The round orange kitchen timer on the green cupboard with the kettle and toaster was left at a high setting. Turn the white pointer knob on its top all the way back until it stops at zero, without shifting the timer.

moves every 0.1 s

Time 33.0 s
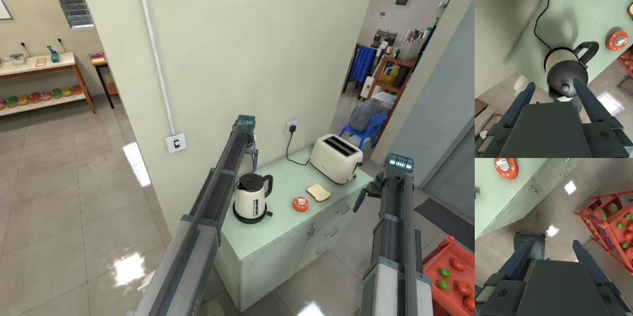C541 R622680378500600500597500476080e610617356 L507681441500600500597500476080e500617416

R499498499 L499498499
L502498500500501500500
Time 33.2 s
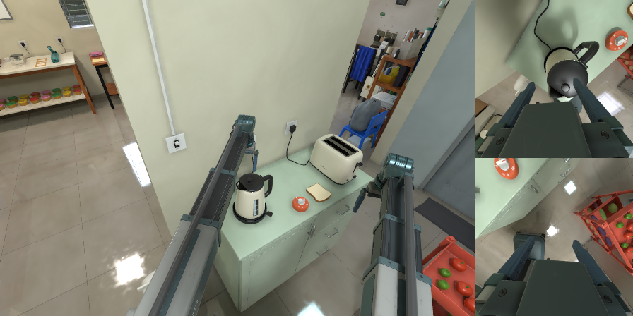C541 R622680378500600500597500476080e609617356 L507681441500600500597500475080e500617416

L514498502500507500500
R500498499 L533498504500516500500
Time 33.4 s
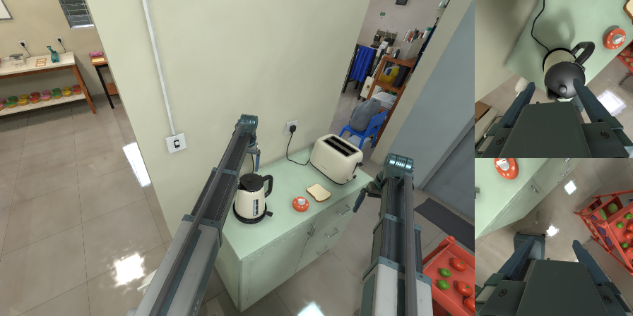C541 R622680378500600500597500476080e610617356 L509680441500600500596500472080e503617417

L553498507500525500500
L571498507500532500500
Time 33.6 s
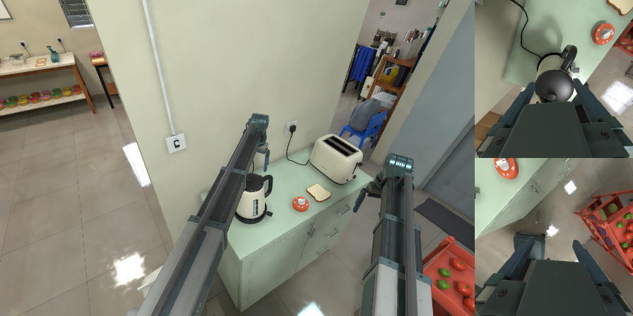C541 R622680378500600500597500476080e610617356 L524681443500600500586500450080e512617419

L585498504500538500500
L593498500500541499500
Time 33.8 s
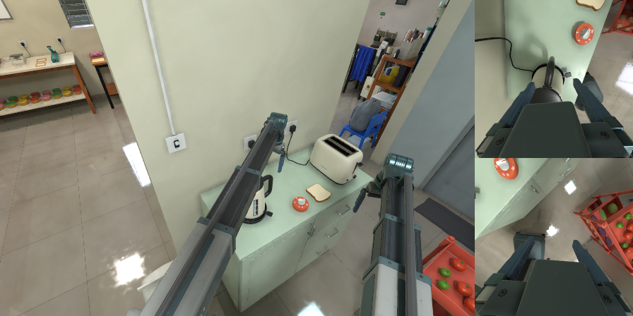C541 R622681378500600500597500476080e609617356 L543681444499600500568500426080e529617421

L593498495500541499500
L586498491501537499500
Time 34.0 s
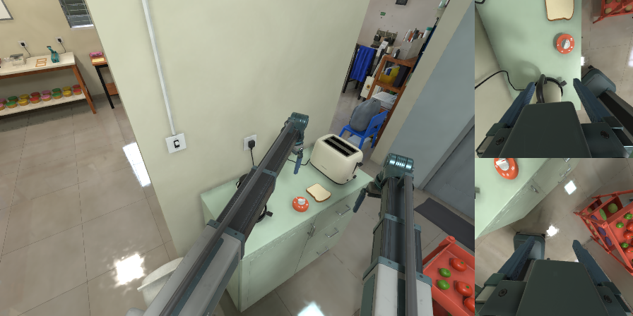C541 R622681378500600500597500476080e609617356 L559681443500600499549500413080e547617421

L571498489501531500500
L551498490500522500500
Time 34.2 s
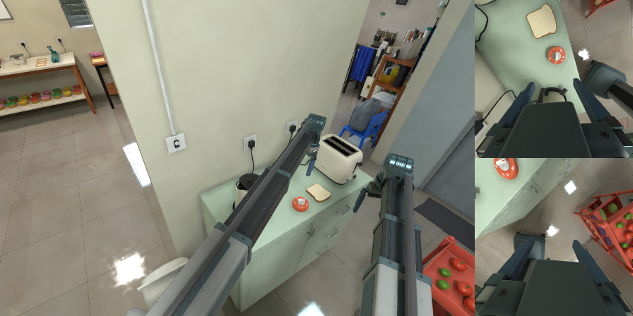C541 R622681378500600500597500476080e609617356 L578681441499600500522500402080e561617419

L529498493500513499500
L509498497
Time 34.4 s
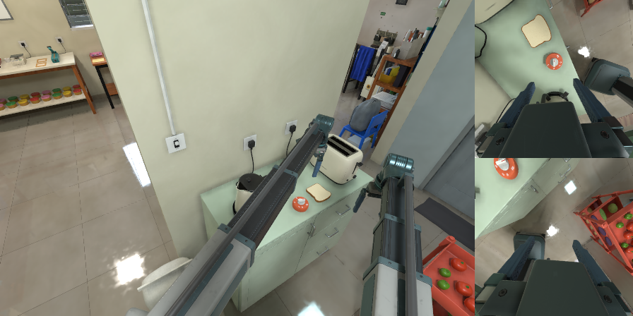C541 R622681378500600500597500476080e609617356 L583681439500600500515500401080e568617418

hold
hold
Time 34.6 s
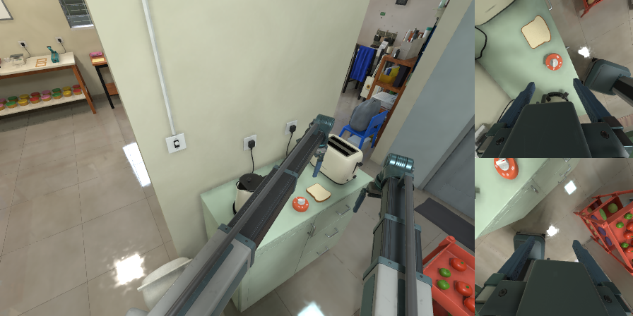C541 R622681378500600500597500476080e609617356 L583681439500600500515500401080e568617418

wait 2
L499498499500500500500
R499499499 L499499499
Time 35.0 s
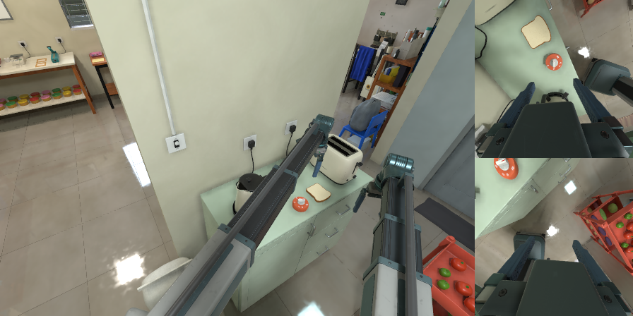C541 R622681378500600500597500476080e609617356 L583681440500600500515500401080e568617418

R499504499e500506501 L499503499e501506502
R499510499e500512501 L499509499e500512502
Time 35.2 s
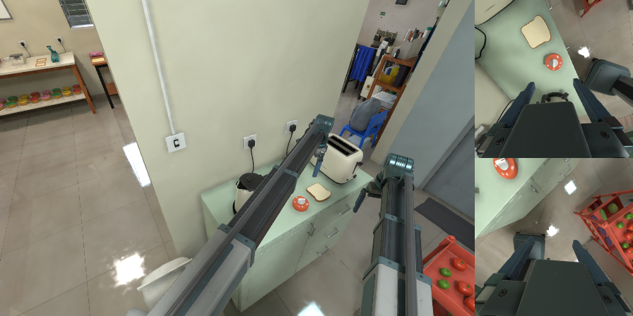C541 R622680378500600500597500476080e609617356 L583681440500600500515500401080e568617418

R499515500e500517501 L499515500e500517502
R499520500e500520501 L499520500e500520502
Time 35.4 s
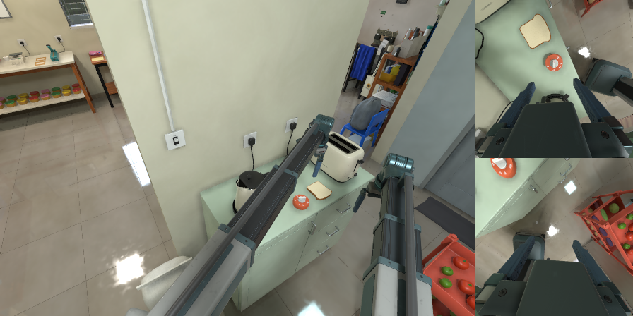C541 R622681379500600500597500476080e609616356 L583681440500600500515500401080e568616418

R499525499e500522500 L499524499e500522501
R499527499e500522500 L499527499e500522501
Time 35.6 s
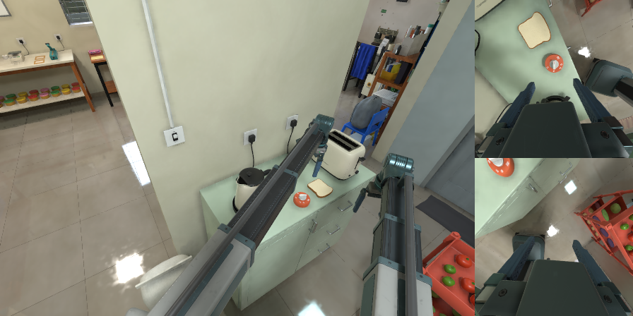C541 R622681378500600500597500476080e609616356 L583681440500600500515500401080e568616418

R499526499e500522500 L499526499e500522501
R499527499e500522500 L499526499e500522501
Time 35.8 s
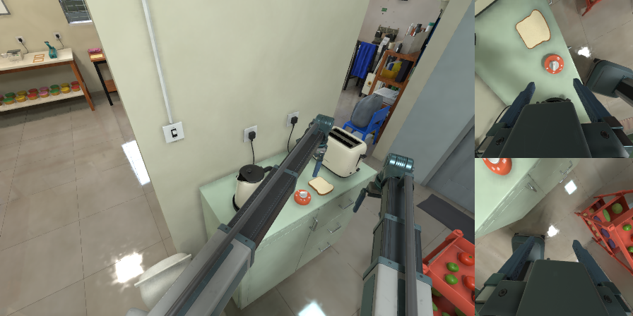C541 R622681378500600500597500476080e609616356 L583681440500600500515500401080e568616418

R499526499e500522500 L499526499e500522501
R499527499e500522501 L499527499e500522501
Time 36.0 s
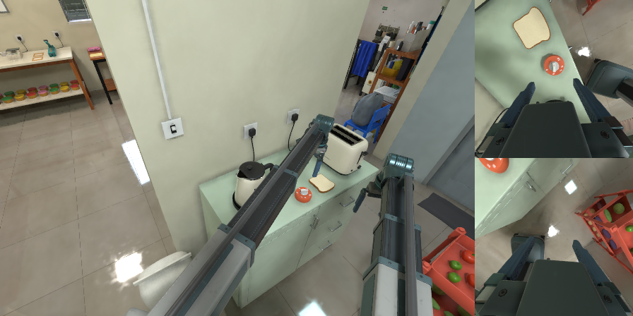C541 R622681378500600500597500476080e609617356 L583681440500600500515500401080e568617418

R499527499e500522501 L499527499e500522501
R499527499e500522501 L499526499e500522501
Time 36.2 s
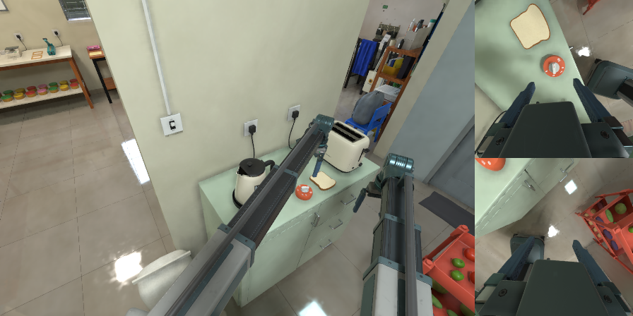C541 R622681378500600500597500476080e609616356 L583681440500600500515500401080e568616418

R499527499e500522501 L499527499e500522501
R499526499e500522501 L499526499e500522501
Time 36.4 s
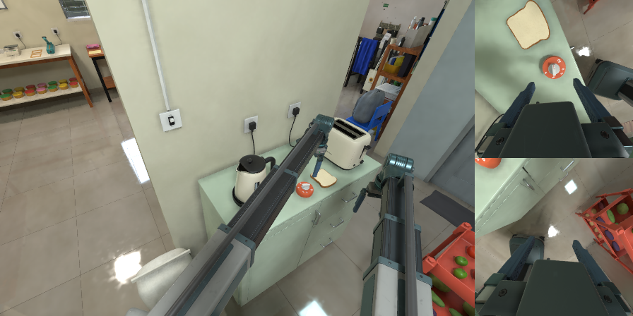C541 R622681378500600500597500476080e609616356 L583681440500600500515500401080e568616418

R499526499e500522501 L499526499e500522501
R499527499e500522501 L499527500e501522502
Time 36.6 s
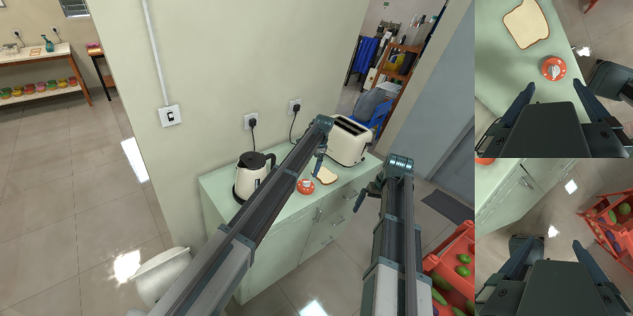C541 R622681378500600500597500476080e609617356 L583681440500600500515500401080e568617418

R499526500e500522501 L499526500e501522502
R499526500e500522501 L499526499e500522501
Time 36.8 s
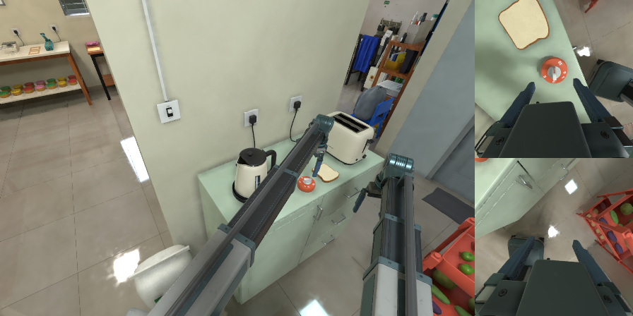C541 R622681378500600500597500476080e609617356 L583681440500600500515500401080e568617418

R499525499e500522501 L499525499e500522501
R499521499e500522500 L499521499e501522501
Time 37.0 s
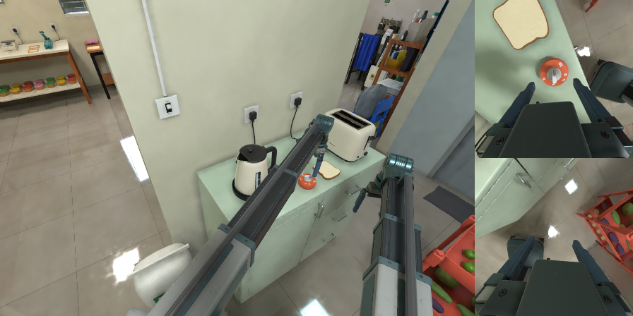C541 R622681378500600500597500476080e609616356 L583681440500600500515500401080e568616418

R499515499e500517500 L499515499e501517501
R499506499e500508501 L500506499e501508501
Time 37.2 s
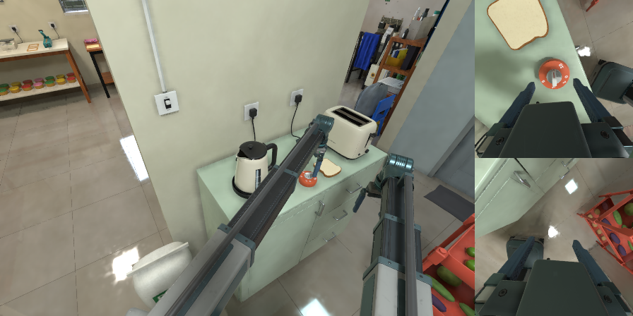C541 R622681378500600500597500476080e609617356 L582681440500600500515500401080e568617418

R499499499
L499497499
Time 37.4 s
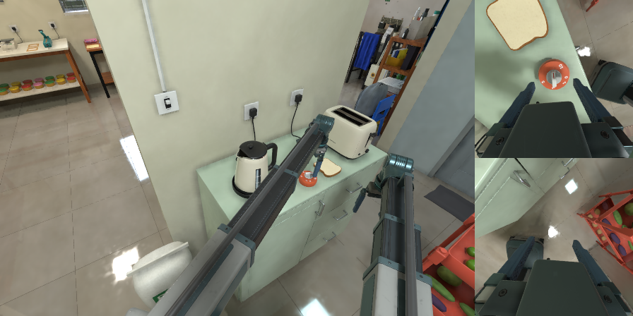C541 R622681378500600500597500476080e609618356 L583681440500600500515500401080e568618418

hold
hold
R499500499 L499500500
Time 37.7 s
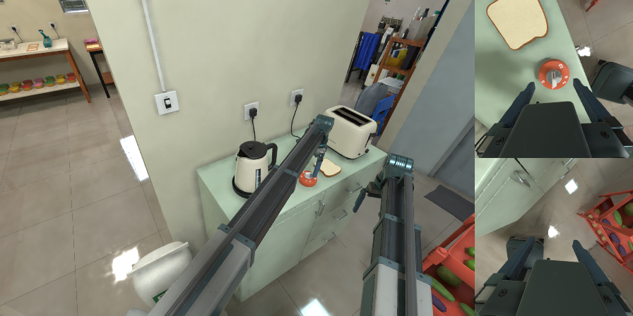C541 R622681378500600500597500476080e609617356 L583681440500600500515500401080e568617418

R499507499e500509501 L499506500e500509502
R500514500e500516501 L499514499e500516501
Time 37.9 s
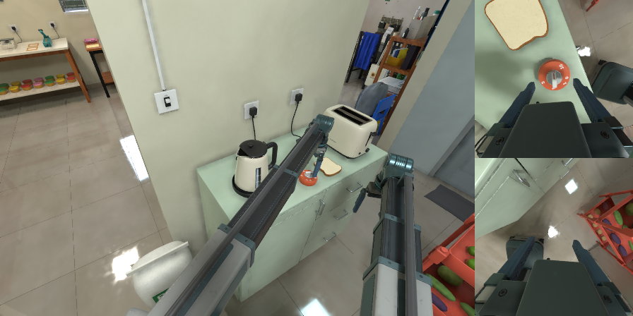C541 R622680378500600500597500476080e609617356 L583681440500600500515500401080e568617419

R500517500e501519501 L499517499e500519501
R499513499e500515500 L500513499e501515501
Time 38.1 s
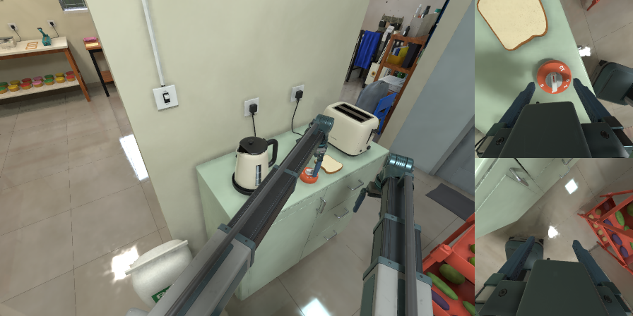C541 R622681378500600500597500476080e609617357 L583681440500600500515500401080e568617418

R499505499e500507500 L500505499e501507501
R499499499 L499499499
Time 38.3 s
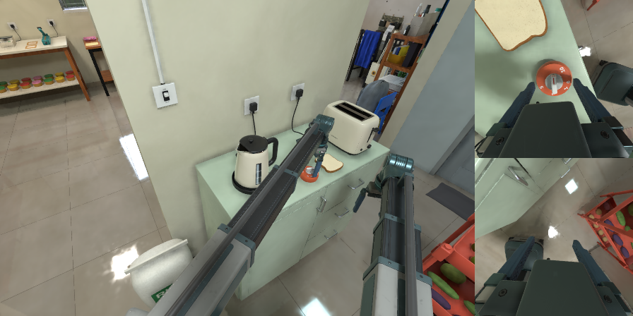C541 R622681378500600500597500476080e609617356 L583681440500600500515500401080e568617418

hold
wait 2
L499498500500500500468
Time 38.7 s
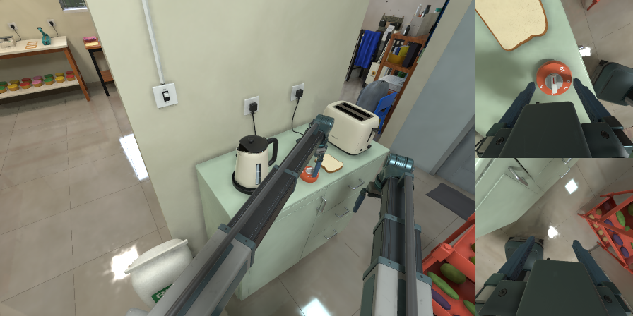C541 R622681378500600500597500476080e609617356 L583681440500600500515500401080e568617418

L499498499500501500460
L499498499500501500460
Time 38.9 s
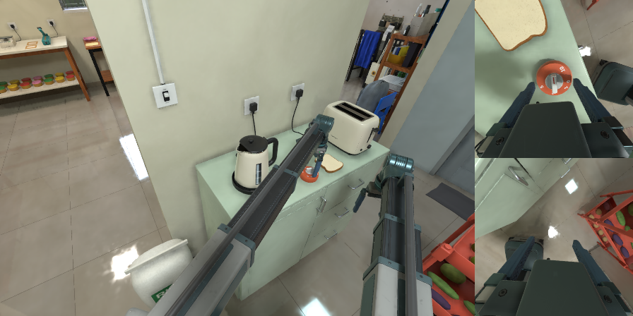C541 R622681378500600500597500476080e609617356 L582681440500600500514500401080e568617418

L499498499500501500460
hold
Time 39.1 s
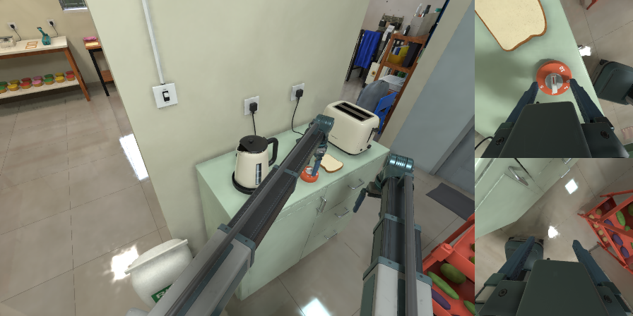C541 R622681378500600500597500476080e609617356 L582681440500600500514500401058e568617418

L499498500500500500460
L499498500500500500460
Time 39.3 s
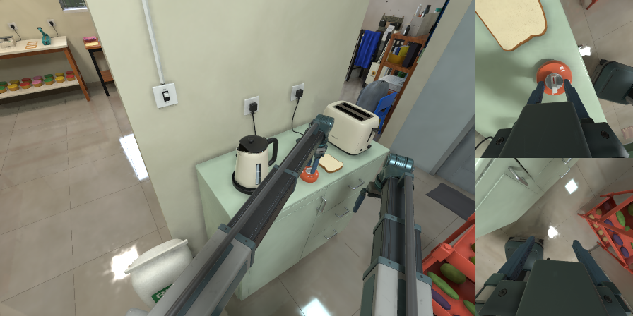C541 R622681378500600500597500476080e609617356 L582681440500600500514500401040e568617419

L499498499500500500469
hold
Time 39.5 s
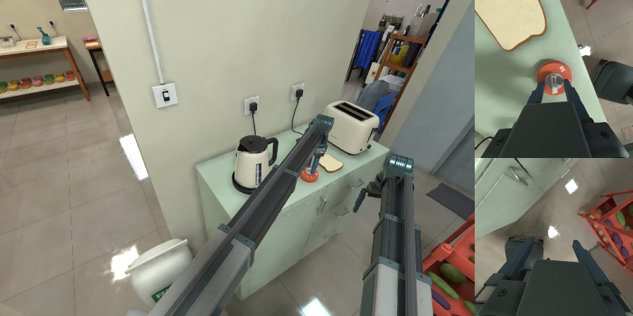C541 R622681378500600500597500476080e609617356 L582681440500600500514500401039e568617419

hold
hold
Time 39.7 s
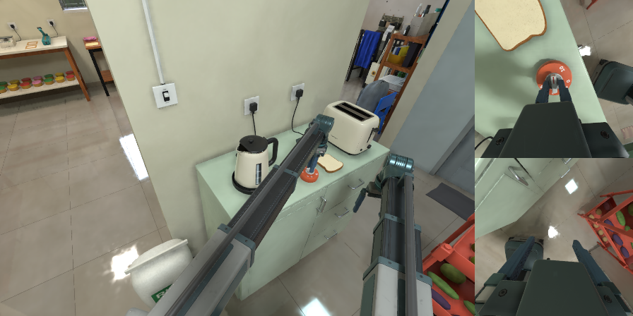C541 R622681378500600500597500476080e609617356 L582681440500600500514500401012e568617419

hold
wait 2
L499498500500500500497
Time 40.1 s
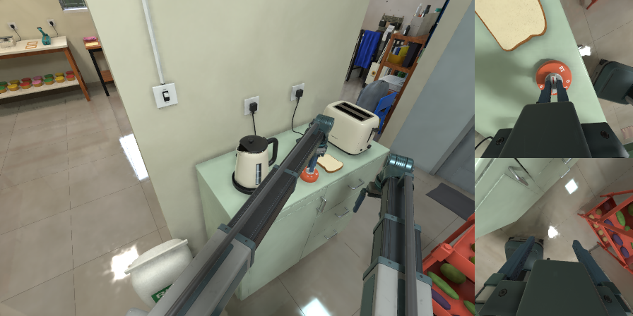C541 R622681378500600500597500476080e609617356 L582681440500600500514500401011e568617418

L499498500500500499506
R499499499
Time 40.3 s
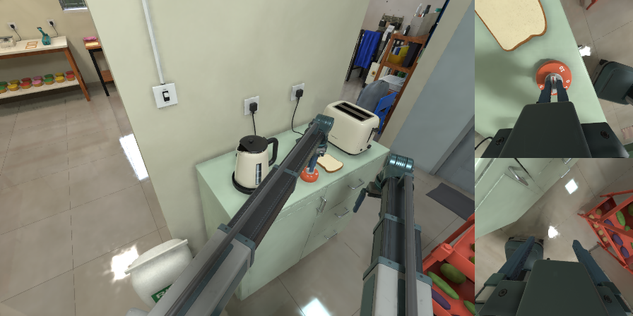C541 R622681378500600500597500476080e609617356 L582681440500600500514500401011e568617419

L499499499
hold
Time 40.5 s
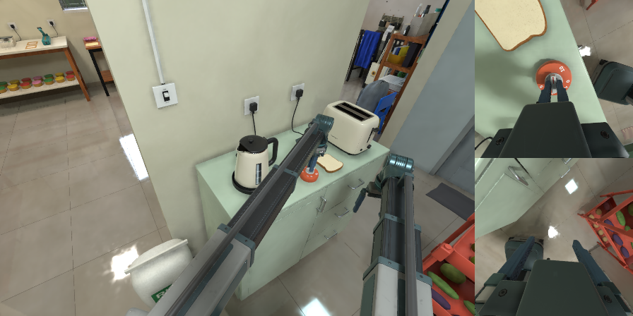C540 R622680379500600500597500476080e609617357 L583680440500600500514500401011e568617419

L499499499500500500500
hold
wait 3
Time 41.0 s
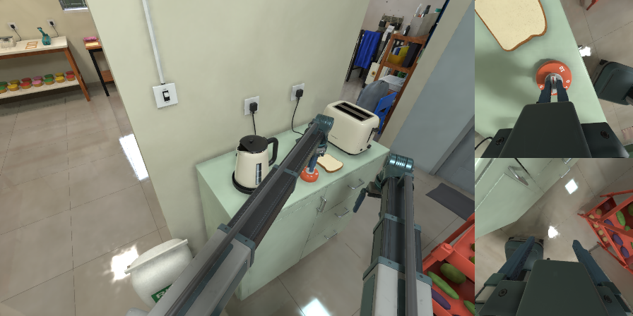C540 R622680379500600500597500476080e610617357 L583680440500600500514500401011e568617419

L500499499500489500500
L500499499500477500500
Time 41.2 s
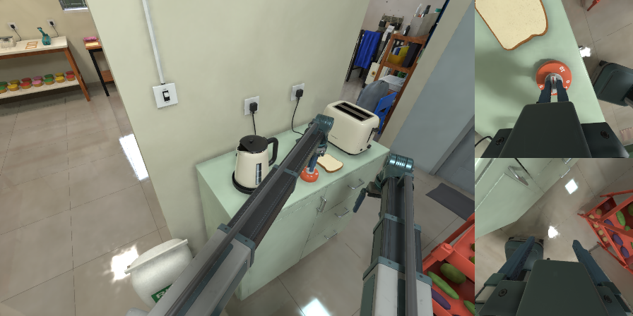C540 R622680379500600500597500476080e610617357 L583680440500600500520500402011e568617419

L500499500500467500500
L500499500500459500500
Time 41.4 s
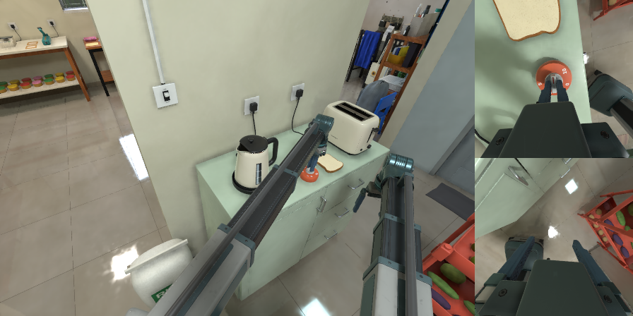C540 R622680379500600500597500476080e610617357 L583680440500600500543500410011e568617419

L500499500500455500500
L499499500500454500500
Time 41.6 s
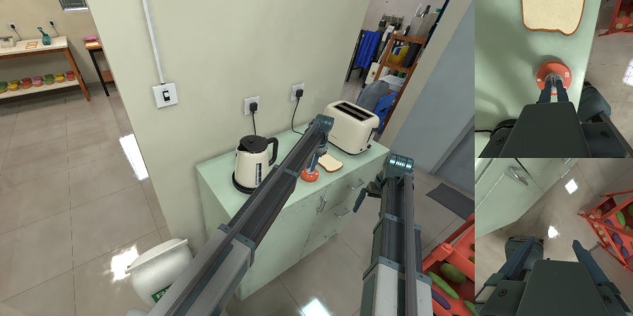C540 R622680379500600500597500476080e610617357 L583680440500600500570500428011e568617419

L499499500500453500500
L499499500500453500500
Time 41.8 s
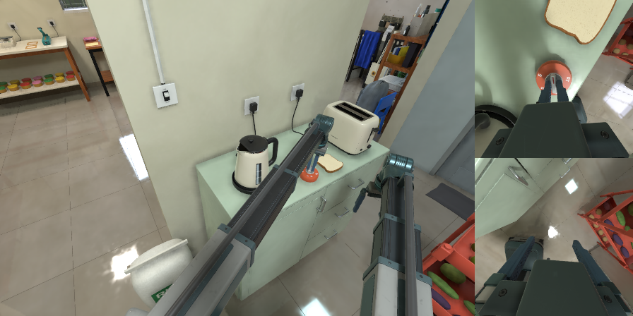C540 R622680379500600500597500476080e610617357 L583680440500600500590500456011e568617419

R499499500 L499499500500454500500
L498499500500454500500
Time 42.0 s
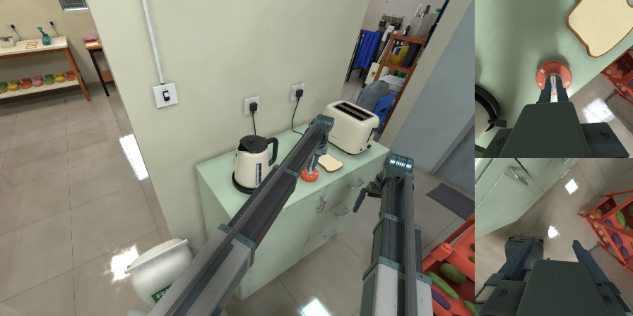C540 R622680379500600500597500476080e610617357 L583680440500600500599500489011e569617419

L498499500500453500500
L497499500500453500500
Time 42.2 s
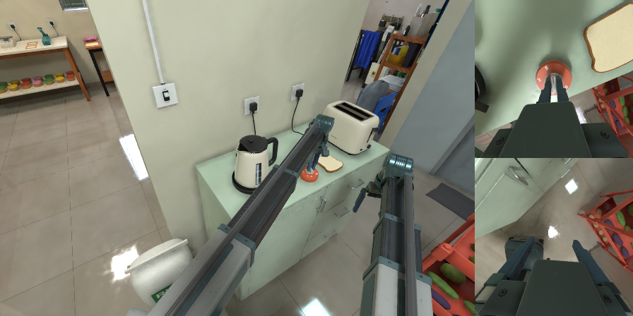C540 R622680379500600500597500476080e609617357 L583680440500600500597500524011e568617419

L497499501500454500500
L497499501500454500500
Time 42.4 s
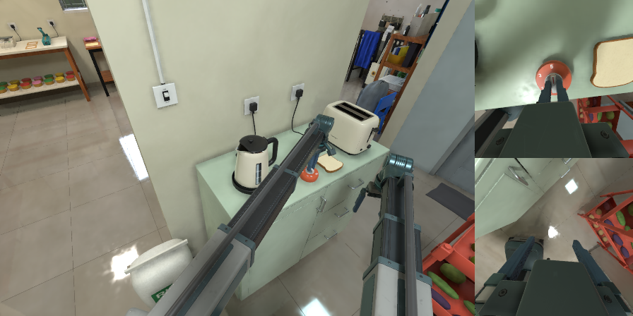C540 R622680379500600500597500476080e609617357 L583680440500600500584500554011e568617419

L497499501500453500500
L497499500500454500500
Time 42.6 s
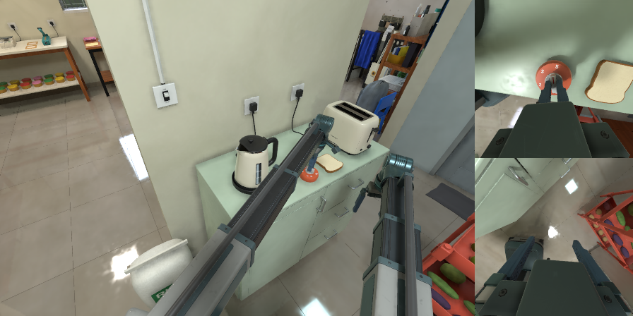C540 R622680379500600500597500476080e609617357 L583680440500600500561500579011e568617419

L497499500500463500500
L497499499500473500540
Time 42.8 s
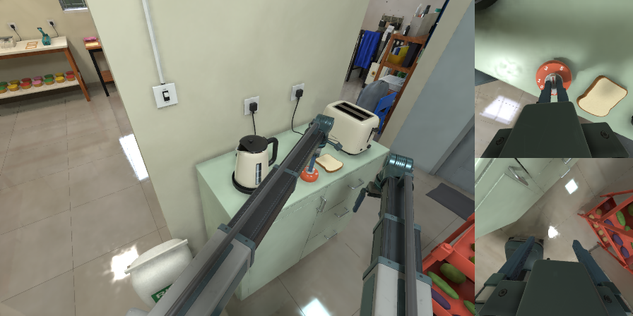C540 R622680379500600500597500476080e609617357 L583680440500600500536500593011e568617419

L497499499500485500500
hold
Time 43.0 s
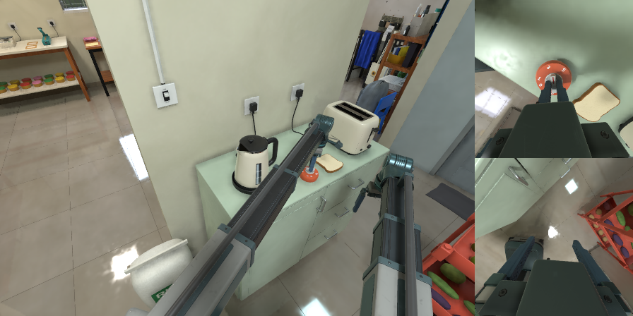C540 R622680379500600500597500476080e609617357 L583680440501600500524499597011e568617419

L497499499500499501500
hold
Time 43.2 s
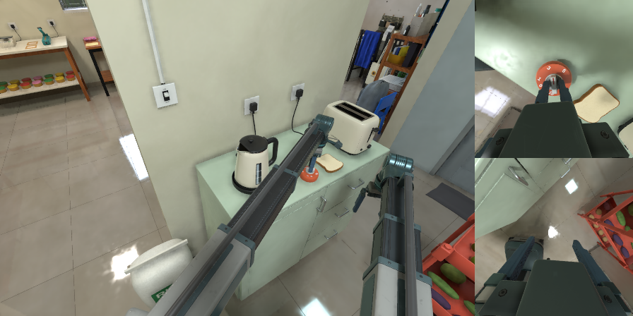C541 R622681379500600500597500476080e609617357 L582681440500600500523500597026e568617418

hold
hold
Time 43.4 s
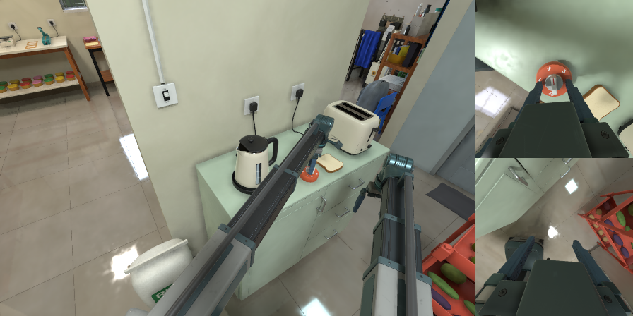C541 R622681378500600500597500476080e609617356 L582681439500600500523500597051e568617418

hold
L499498499500502500500
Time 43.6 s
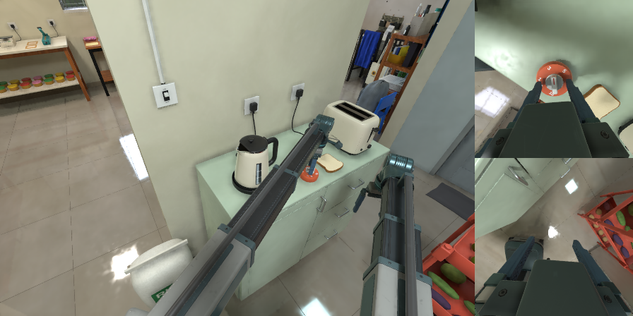C541 R622681378500600500597500476080e609617356 L583681439500600500523500597051e568617418

L499498500500512500500
L499498500500525500500
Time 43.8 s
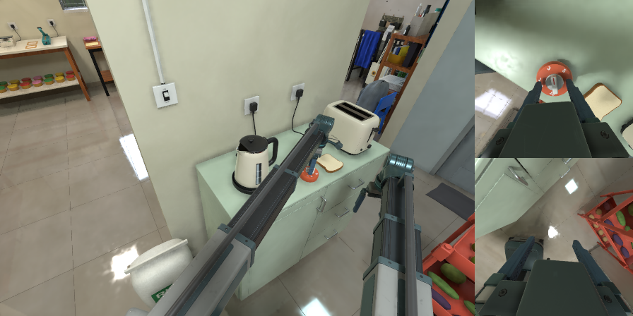C541 R622681378500600500597500476080e609617356 L583681439499600500531500595051e568617418

L499498500500539500500
L499498499500547500500
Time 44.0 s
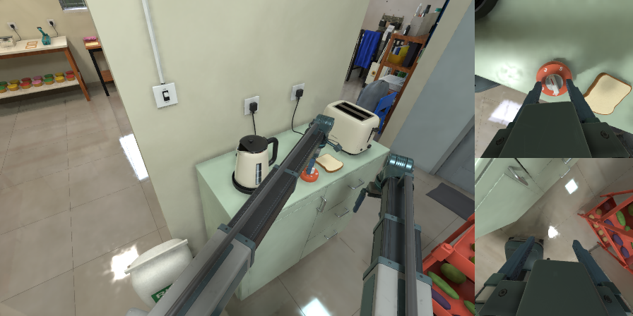C541 R622681378500600500597500476080e609617356 L582681439500600500556500583051e568617418

L499498499500550500500
L500498499500551500500
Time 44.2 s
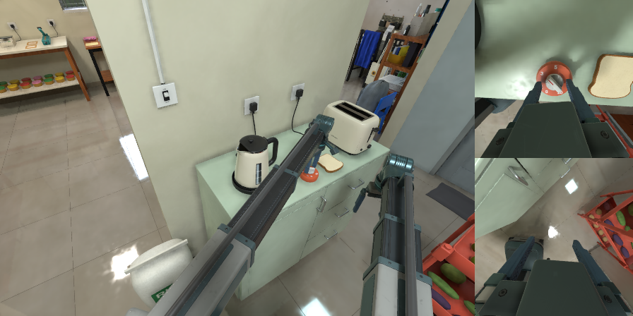C541 R622681378500600500597500476080e609617356 L582681439500600500582500557051e568617418

L500498500500552500500
L500498500499552500500
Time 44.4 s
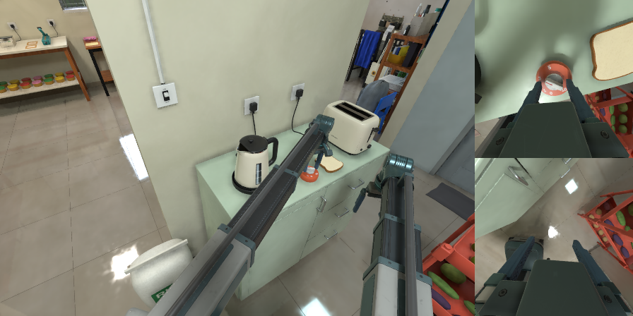C541 R622681378500600500597500476080e609617356 L583681440500600501598500521051e568617418

L499498499499551500500
L499498499500551500500
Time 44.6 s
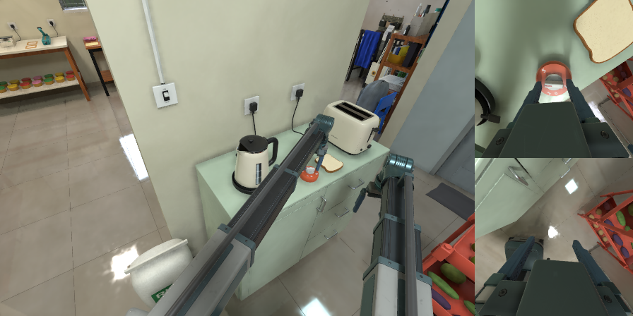C541 R622681378500600500597500476080e609617356 L583681440500600500599500483051e568617419

L499498499500551500500
L499498499500551500500
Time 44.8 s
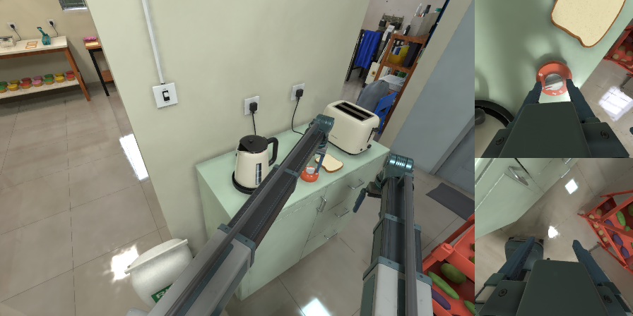C541 R622681378500600500597500476080e609617356 L583681440500600500590500456051e569617419

L499498499500552499500
L499498499500552499500
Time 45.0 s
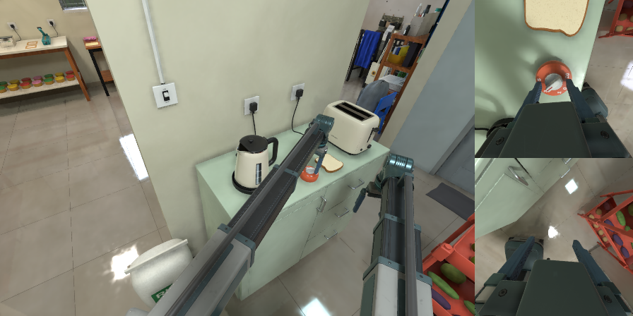C541 R622681378500600500597500476080e609617356 L582681440500600500559500419051e568617419

L499498499500551500500
L499498499500549500500
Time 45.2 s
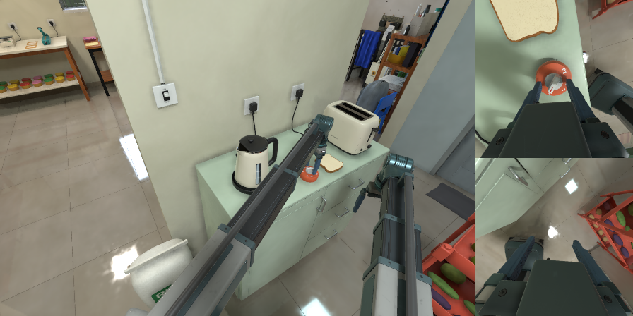C541 R622681378500600500597500476080e609617356 L582681440500600500524500403051e568617419

L499498500501542500500
L499498500501531500500
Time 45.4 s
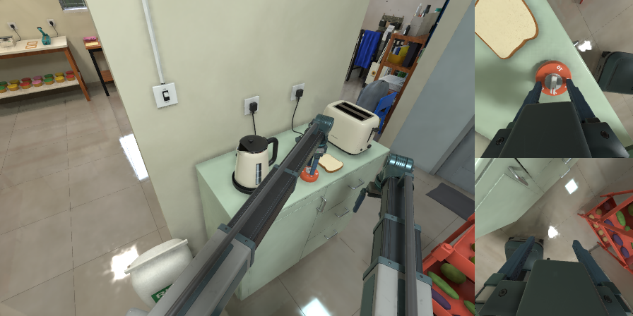C541 R622681378500600500597500476080e609617356 L582681440500600500492500400051e568617418

L500498499500517500500
hold
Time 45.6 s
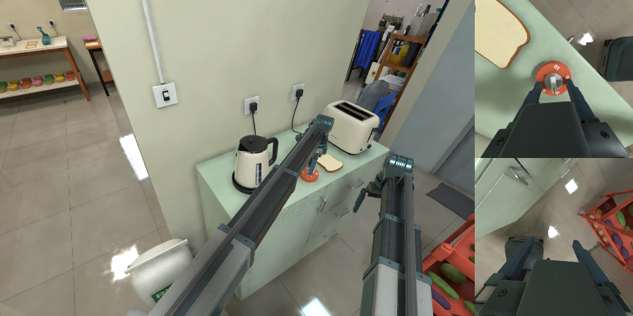C541 R622681378500600500597500476080e609617356 L583681440500600500477500403051e568617418

hold
L499498499500500500460
L499498500500500500460
L499498500500500500460
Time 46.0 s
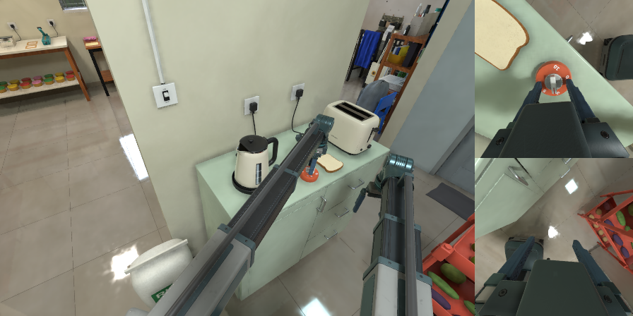C541 R622681378500600500597500476080e609617356 L583681440500600500477500403051e568617419

hold
hold
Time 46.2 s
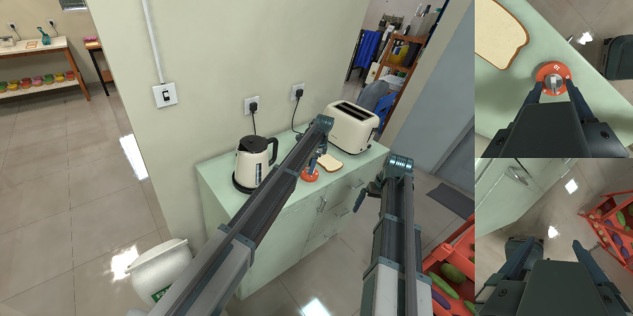C541 R622681378500600500597500476080e609617356 L583681440500600500477500403042e568617419

L499498499500500500467
hold
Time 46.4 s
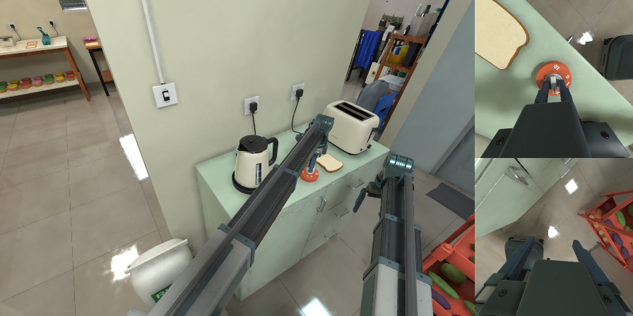C541 R622681378500600500597500476080e609617356 L583681440500600500477500403013e568617419

hold
hold
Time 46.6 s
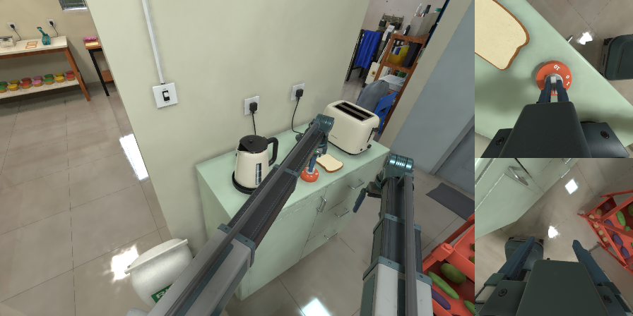C541 R622681378500600500597500476080e609617356 L583681440500600500477500403011e568617419

hold
L499498499500500500497
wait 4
R499499499 L499499499
R499500499 L499500499
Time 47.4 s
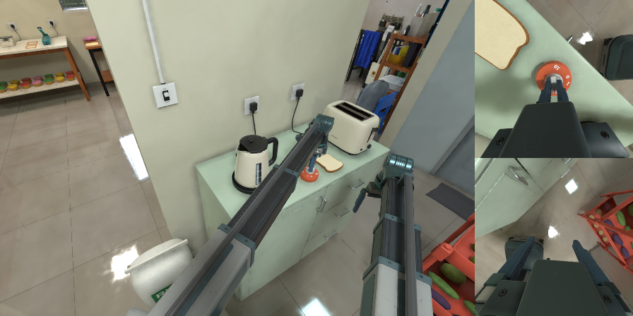C540 R622680379500600500597500476080e609617357 L583680440500600500477500403011e569617419

hold
hold
L499500499500500500500
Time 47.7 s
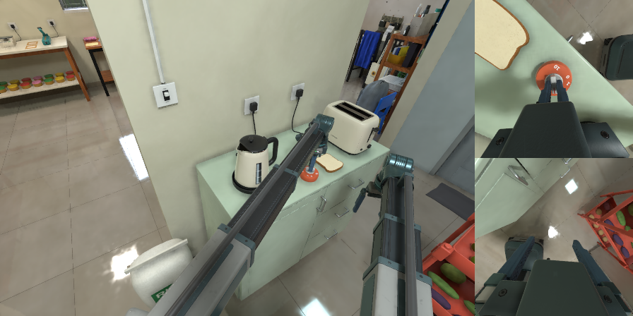C540 R622680379500600500597500476080e610617357 L583680440500600500477500403011e569617419

hold
hold
L499499499500489500500
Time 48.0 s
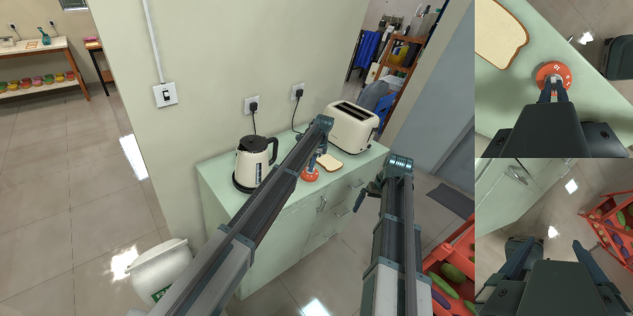C540 R622680379500600500597500476080e610617357 L583680440500600500477500403011e569617419

R500499500 L499499499500477500500
L499499499500467500500
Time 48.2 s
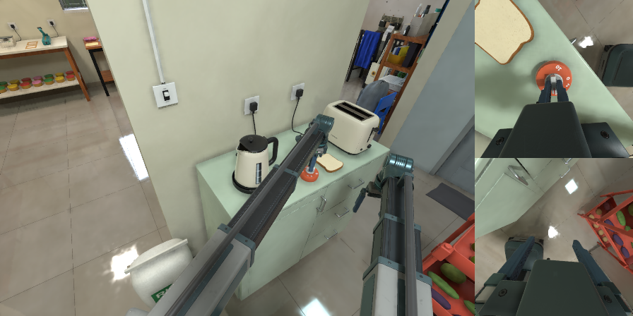C540 R622680379500600500597500476080e610618357 L583680440500600500487500401011e569618419

L499499499499459500500
L499499499499455500500
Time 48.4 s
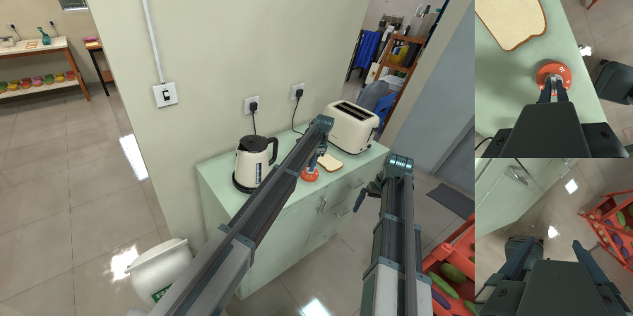C540 R622680379500600500597500476080e610617357 L583680440500600500522500402011e569617419

L500499499500454500500
L500499500500454500500
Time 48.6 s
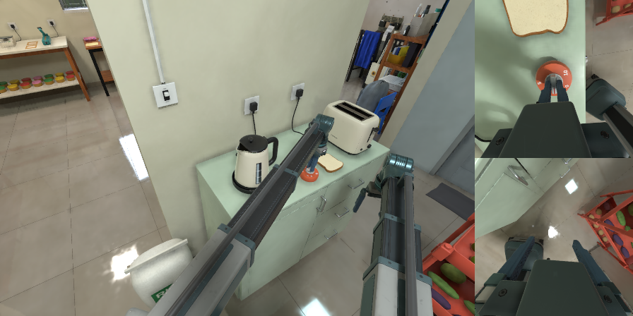C540 R622680379500600500597500476080e610617357 L583680440500600500553500415011e569617419

L499499500500453500500
L499499500500453500500
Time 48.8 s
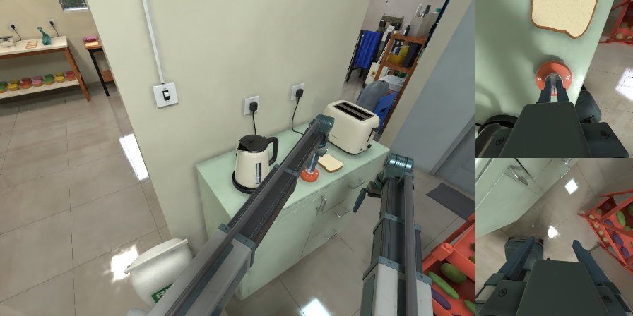C540 R622680379500600500597500476080e610618357 L583680440500600500579500439011e569618419

L499499500500456500500
L499499500500462500500
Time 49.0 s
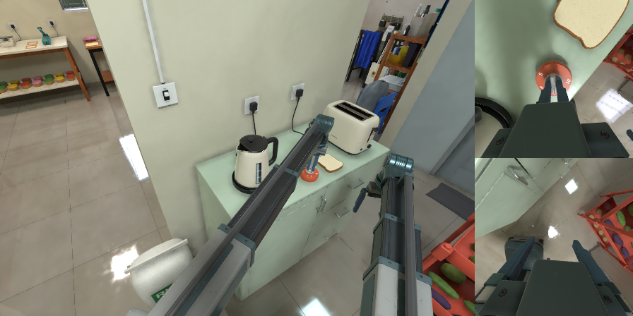C540 R622680379500600500597500476080e610617357 L583680440500600500594500467011e569617419

L499499500500469500500
L499499500500478500500
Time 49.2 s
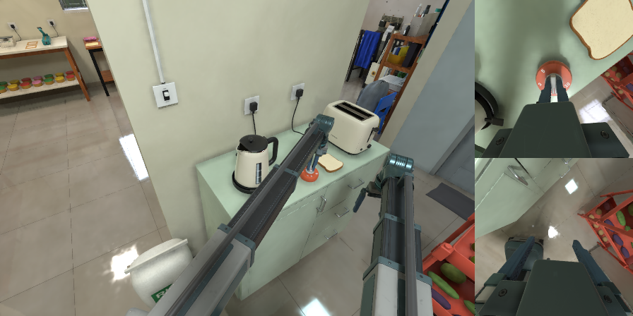C540 R622680379500600500597500476080e610617357 L583680440500600500600500490011e569617419

L499499500500486500500
L499499500500492500500
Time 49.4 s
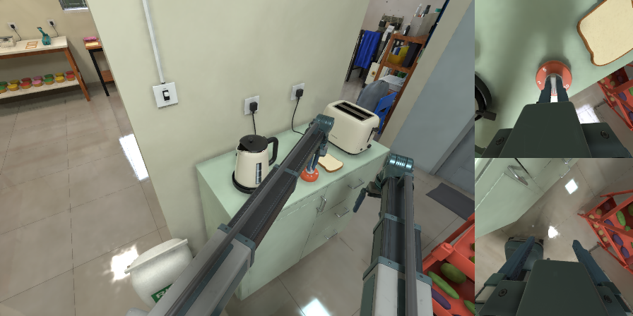C540 R622680379500600500597500476080e610617357 L583680440500600500600500501011e569617419

L499499500500497500540
L499499500500499500540
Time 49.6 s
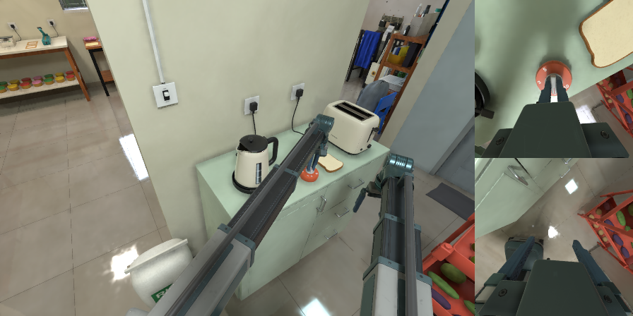C540 R622680379500600500597500476080e610618357 L583680440500600500600500503011e569618419

L499499500500500500540
L499499500500500500540
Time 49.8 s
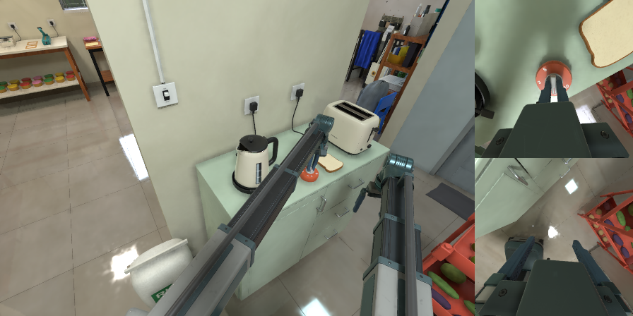C540 R622680379500600500597500476080e610617357 L583680440500600500600500503013e569617419

L499499500500499500540
L499498500500499500540
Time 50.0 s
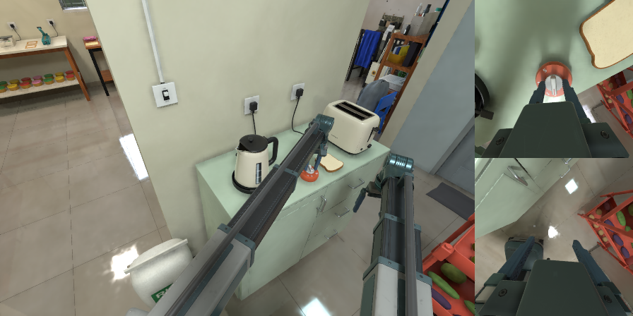C541 R622681378500600500597500476080e609617356 L582681440500600500600500504042e568617419

L499497499500500500540
L499497499500500500531
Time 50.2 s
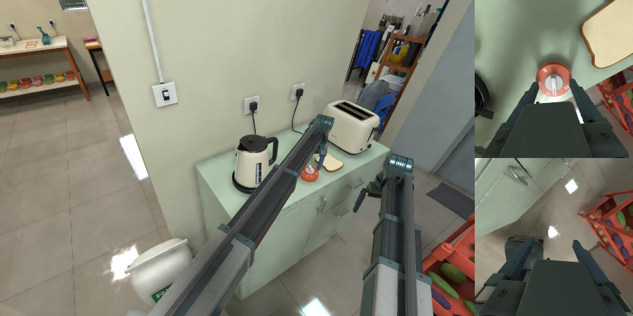C541 R622681378500600500597500476080e609617356 L582681440500600500600500504071e568617419

hold
hold
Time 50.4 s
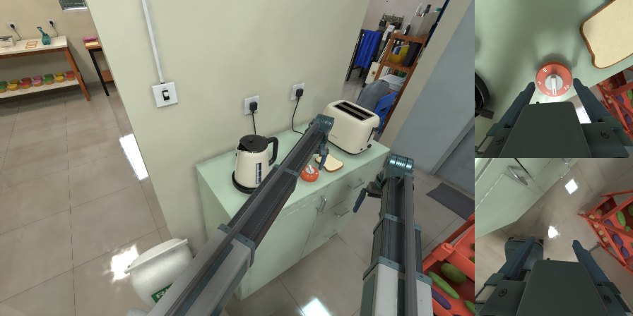C541 R622681378500600500597500476080e609617356 L582681440500600500600500504080e568617419

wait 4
R499494500e500496501 L499493499e500496500
R499486500e500488501 L499486499e500488500
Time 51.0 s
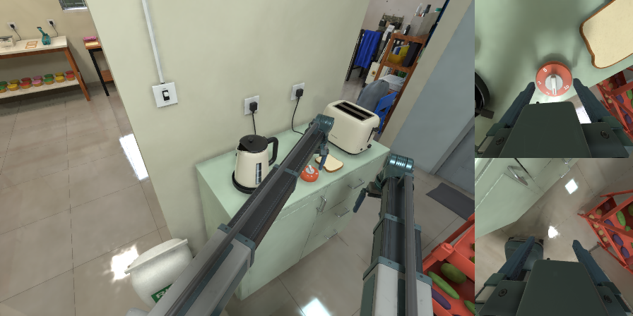C541 R622681378500600500597500476080e609617356 L582681439500600500600500504080e568617419

R499478499e500482500 L499478499e500482500
R499472499e500478500 L499472499e500478500
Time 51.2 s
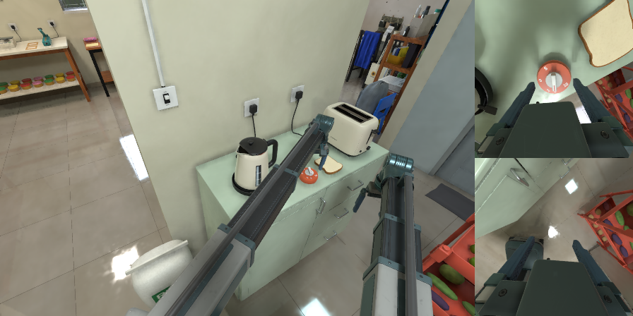C541 R622681378500600500597500476080e609617356 L582681439500600500600500504080e568617419

R499468499e500477500 L499468500e500477500
R499469499e500478500 L499469500e500478501
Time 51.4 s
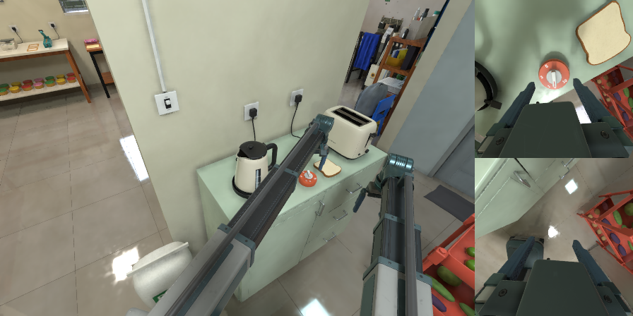C541 R622681378500600500597500476080e609617356 L582681440500600500600500504080e568617419

R499470499e500478500 L499470500e500478500
R499470499e500478501 L499470499e500478500
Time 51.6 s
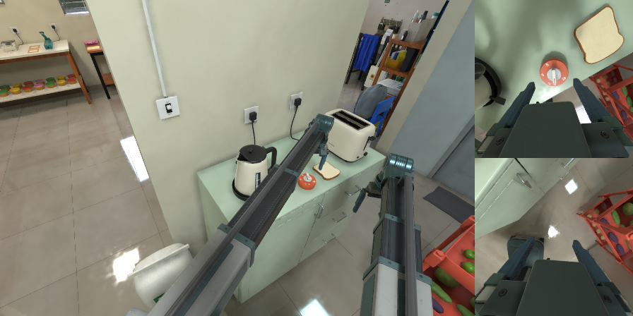C541 R622681378500600500597500476080e609617356 L582681440500600500600500504080e568617419

R499469499e500478501 L499469499e500478500
R499472499e500478501 L499472499e500478500
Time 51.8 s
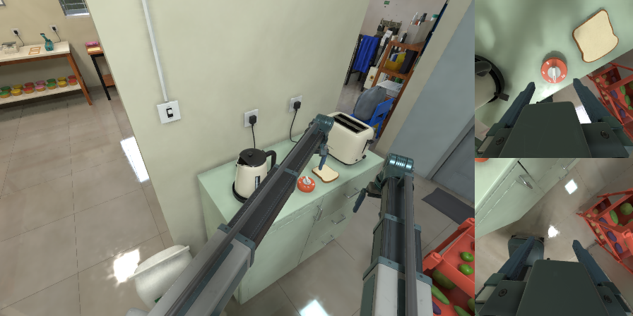C541 R622681378500600500597500476080e609616356 L582681440500600500600500504080e568616419

R499478500e500480501 L499478499e500480500
R500487500e501489501 L499486499e500489500
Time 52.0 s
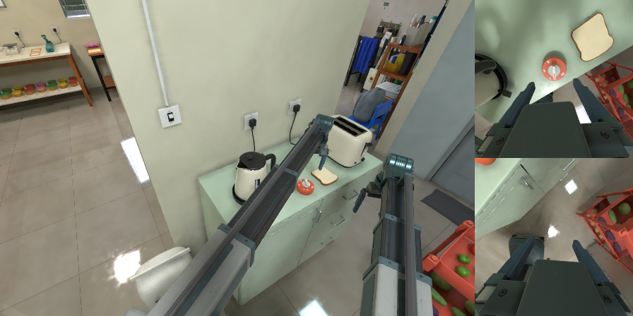C541 R622681378500600500597500476080e609617356 L582681440500600500600500504080e568617419

hold
R499499499
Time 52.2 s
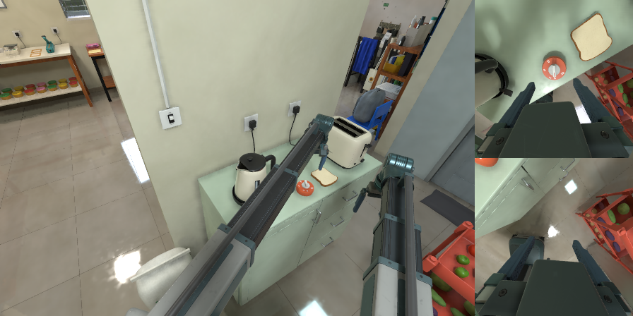C541 R622680379500600500597500476080e610618357 L582681440500600500600500504080e568618419

hold
hold
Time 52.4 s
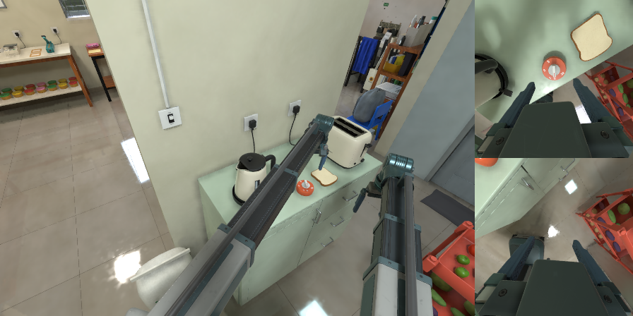C541 R622681378500600500597500476080e609617356 L582681440500600500600500504080e568617419

hold
hold
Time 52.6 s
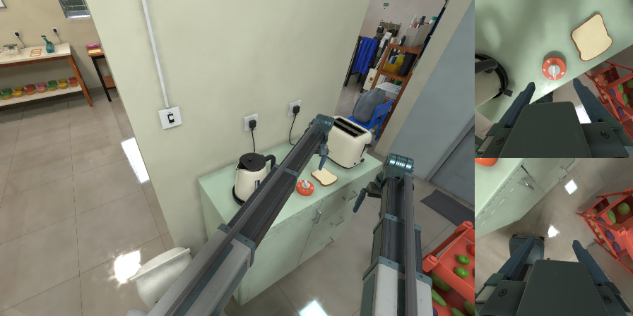C541 R622681378500600500597500476080e609617356 L582681440500600500600500504080e568617419

hold
hold
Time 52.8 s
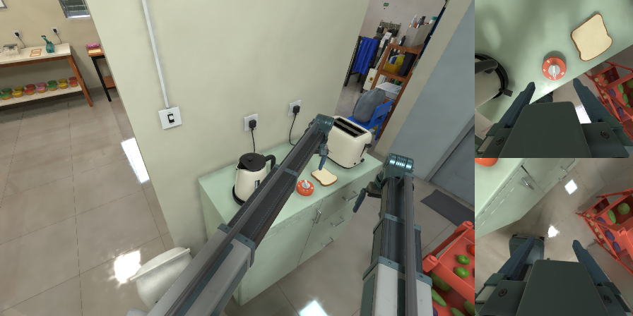C541 R622681378500600500597500476080e609617356 L582681440500600500600500504080e568617419

hold
hold
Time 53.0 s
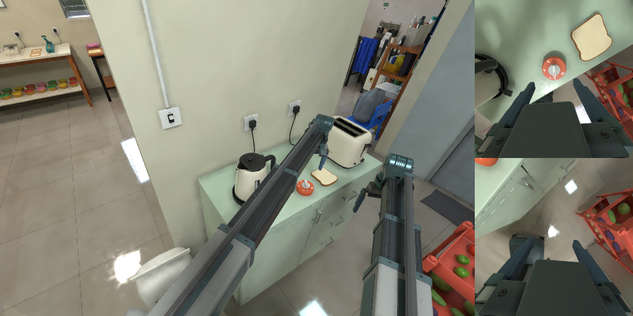C541 R622681378500600500597500476080e609617356 L582681440500600500600500504080e568617419

hold
hold
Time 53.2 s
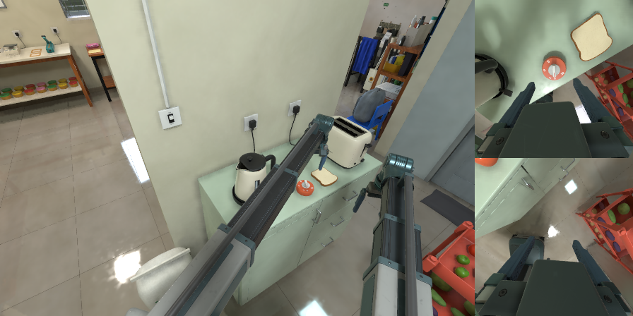C541 R622681378500600500597500476080e609617356 L582681440500600500600500504080e568617419

hold
hold
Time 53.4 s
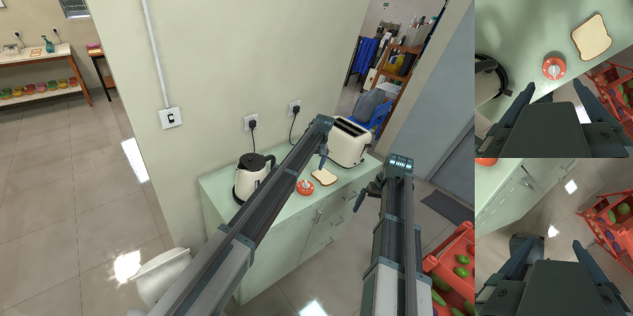C541 R622681378500600500597500476080e609617356 L582681440500600500600500504080e568617419

hold
hold
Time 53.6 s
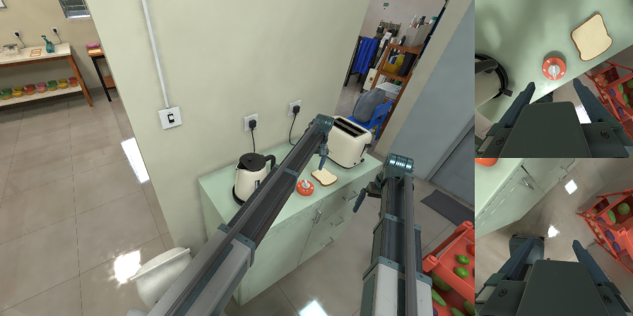C541 R622681378500600500597500476080e609617356 L582681440500600500600500504080e568617419

done
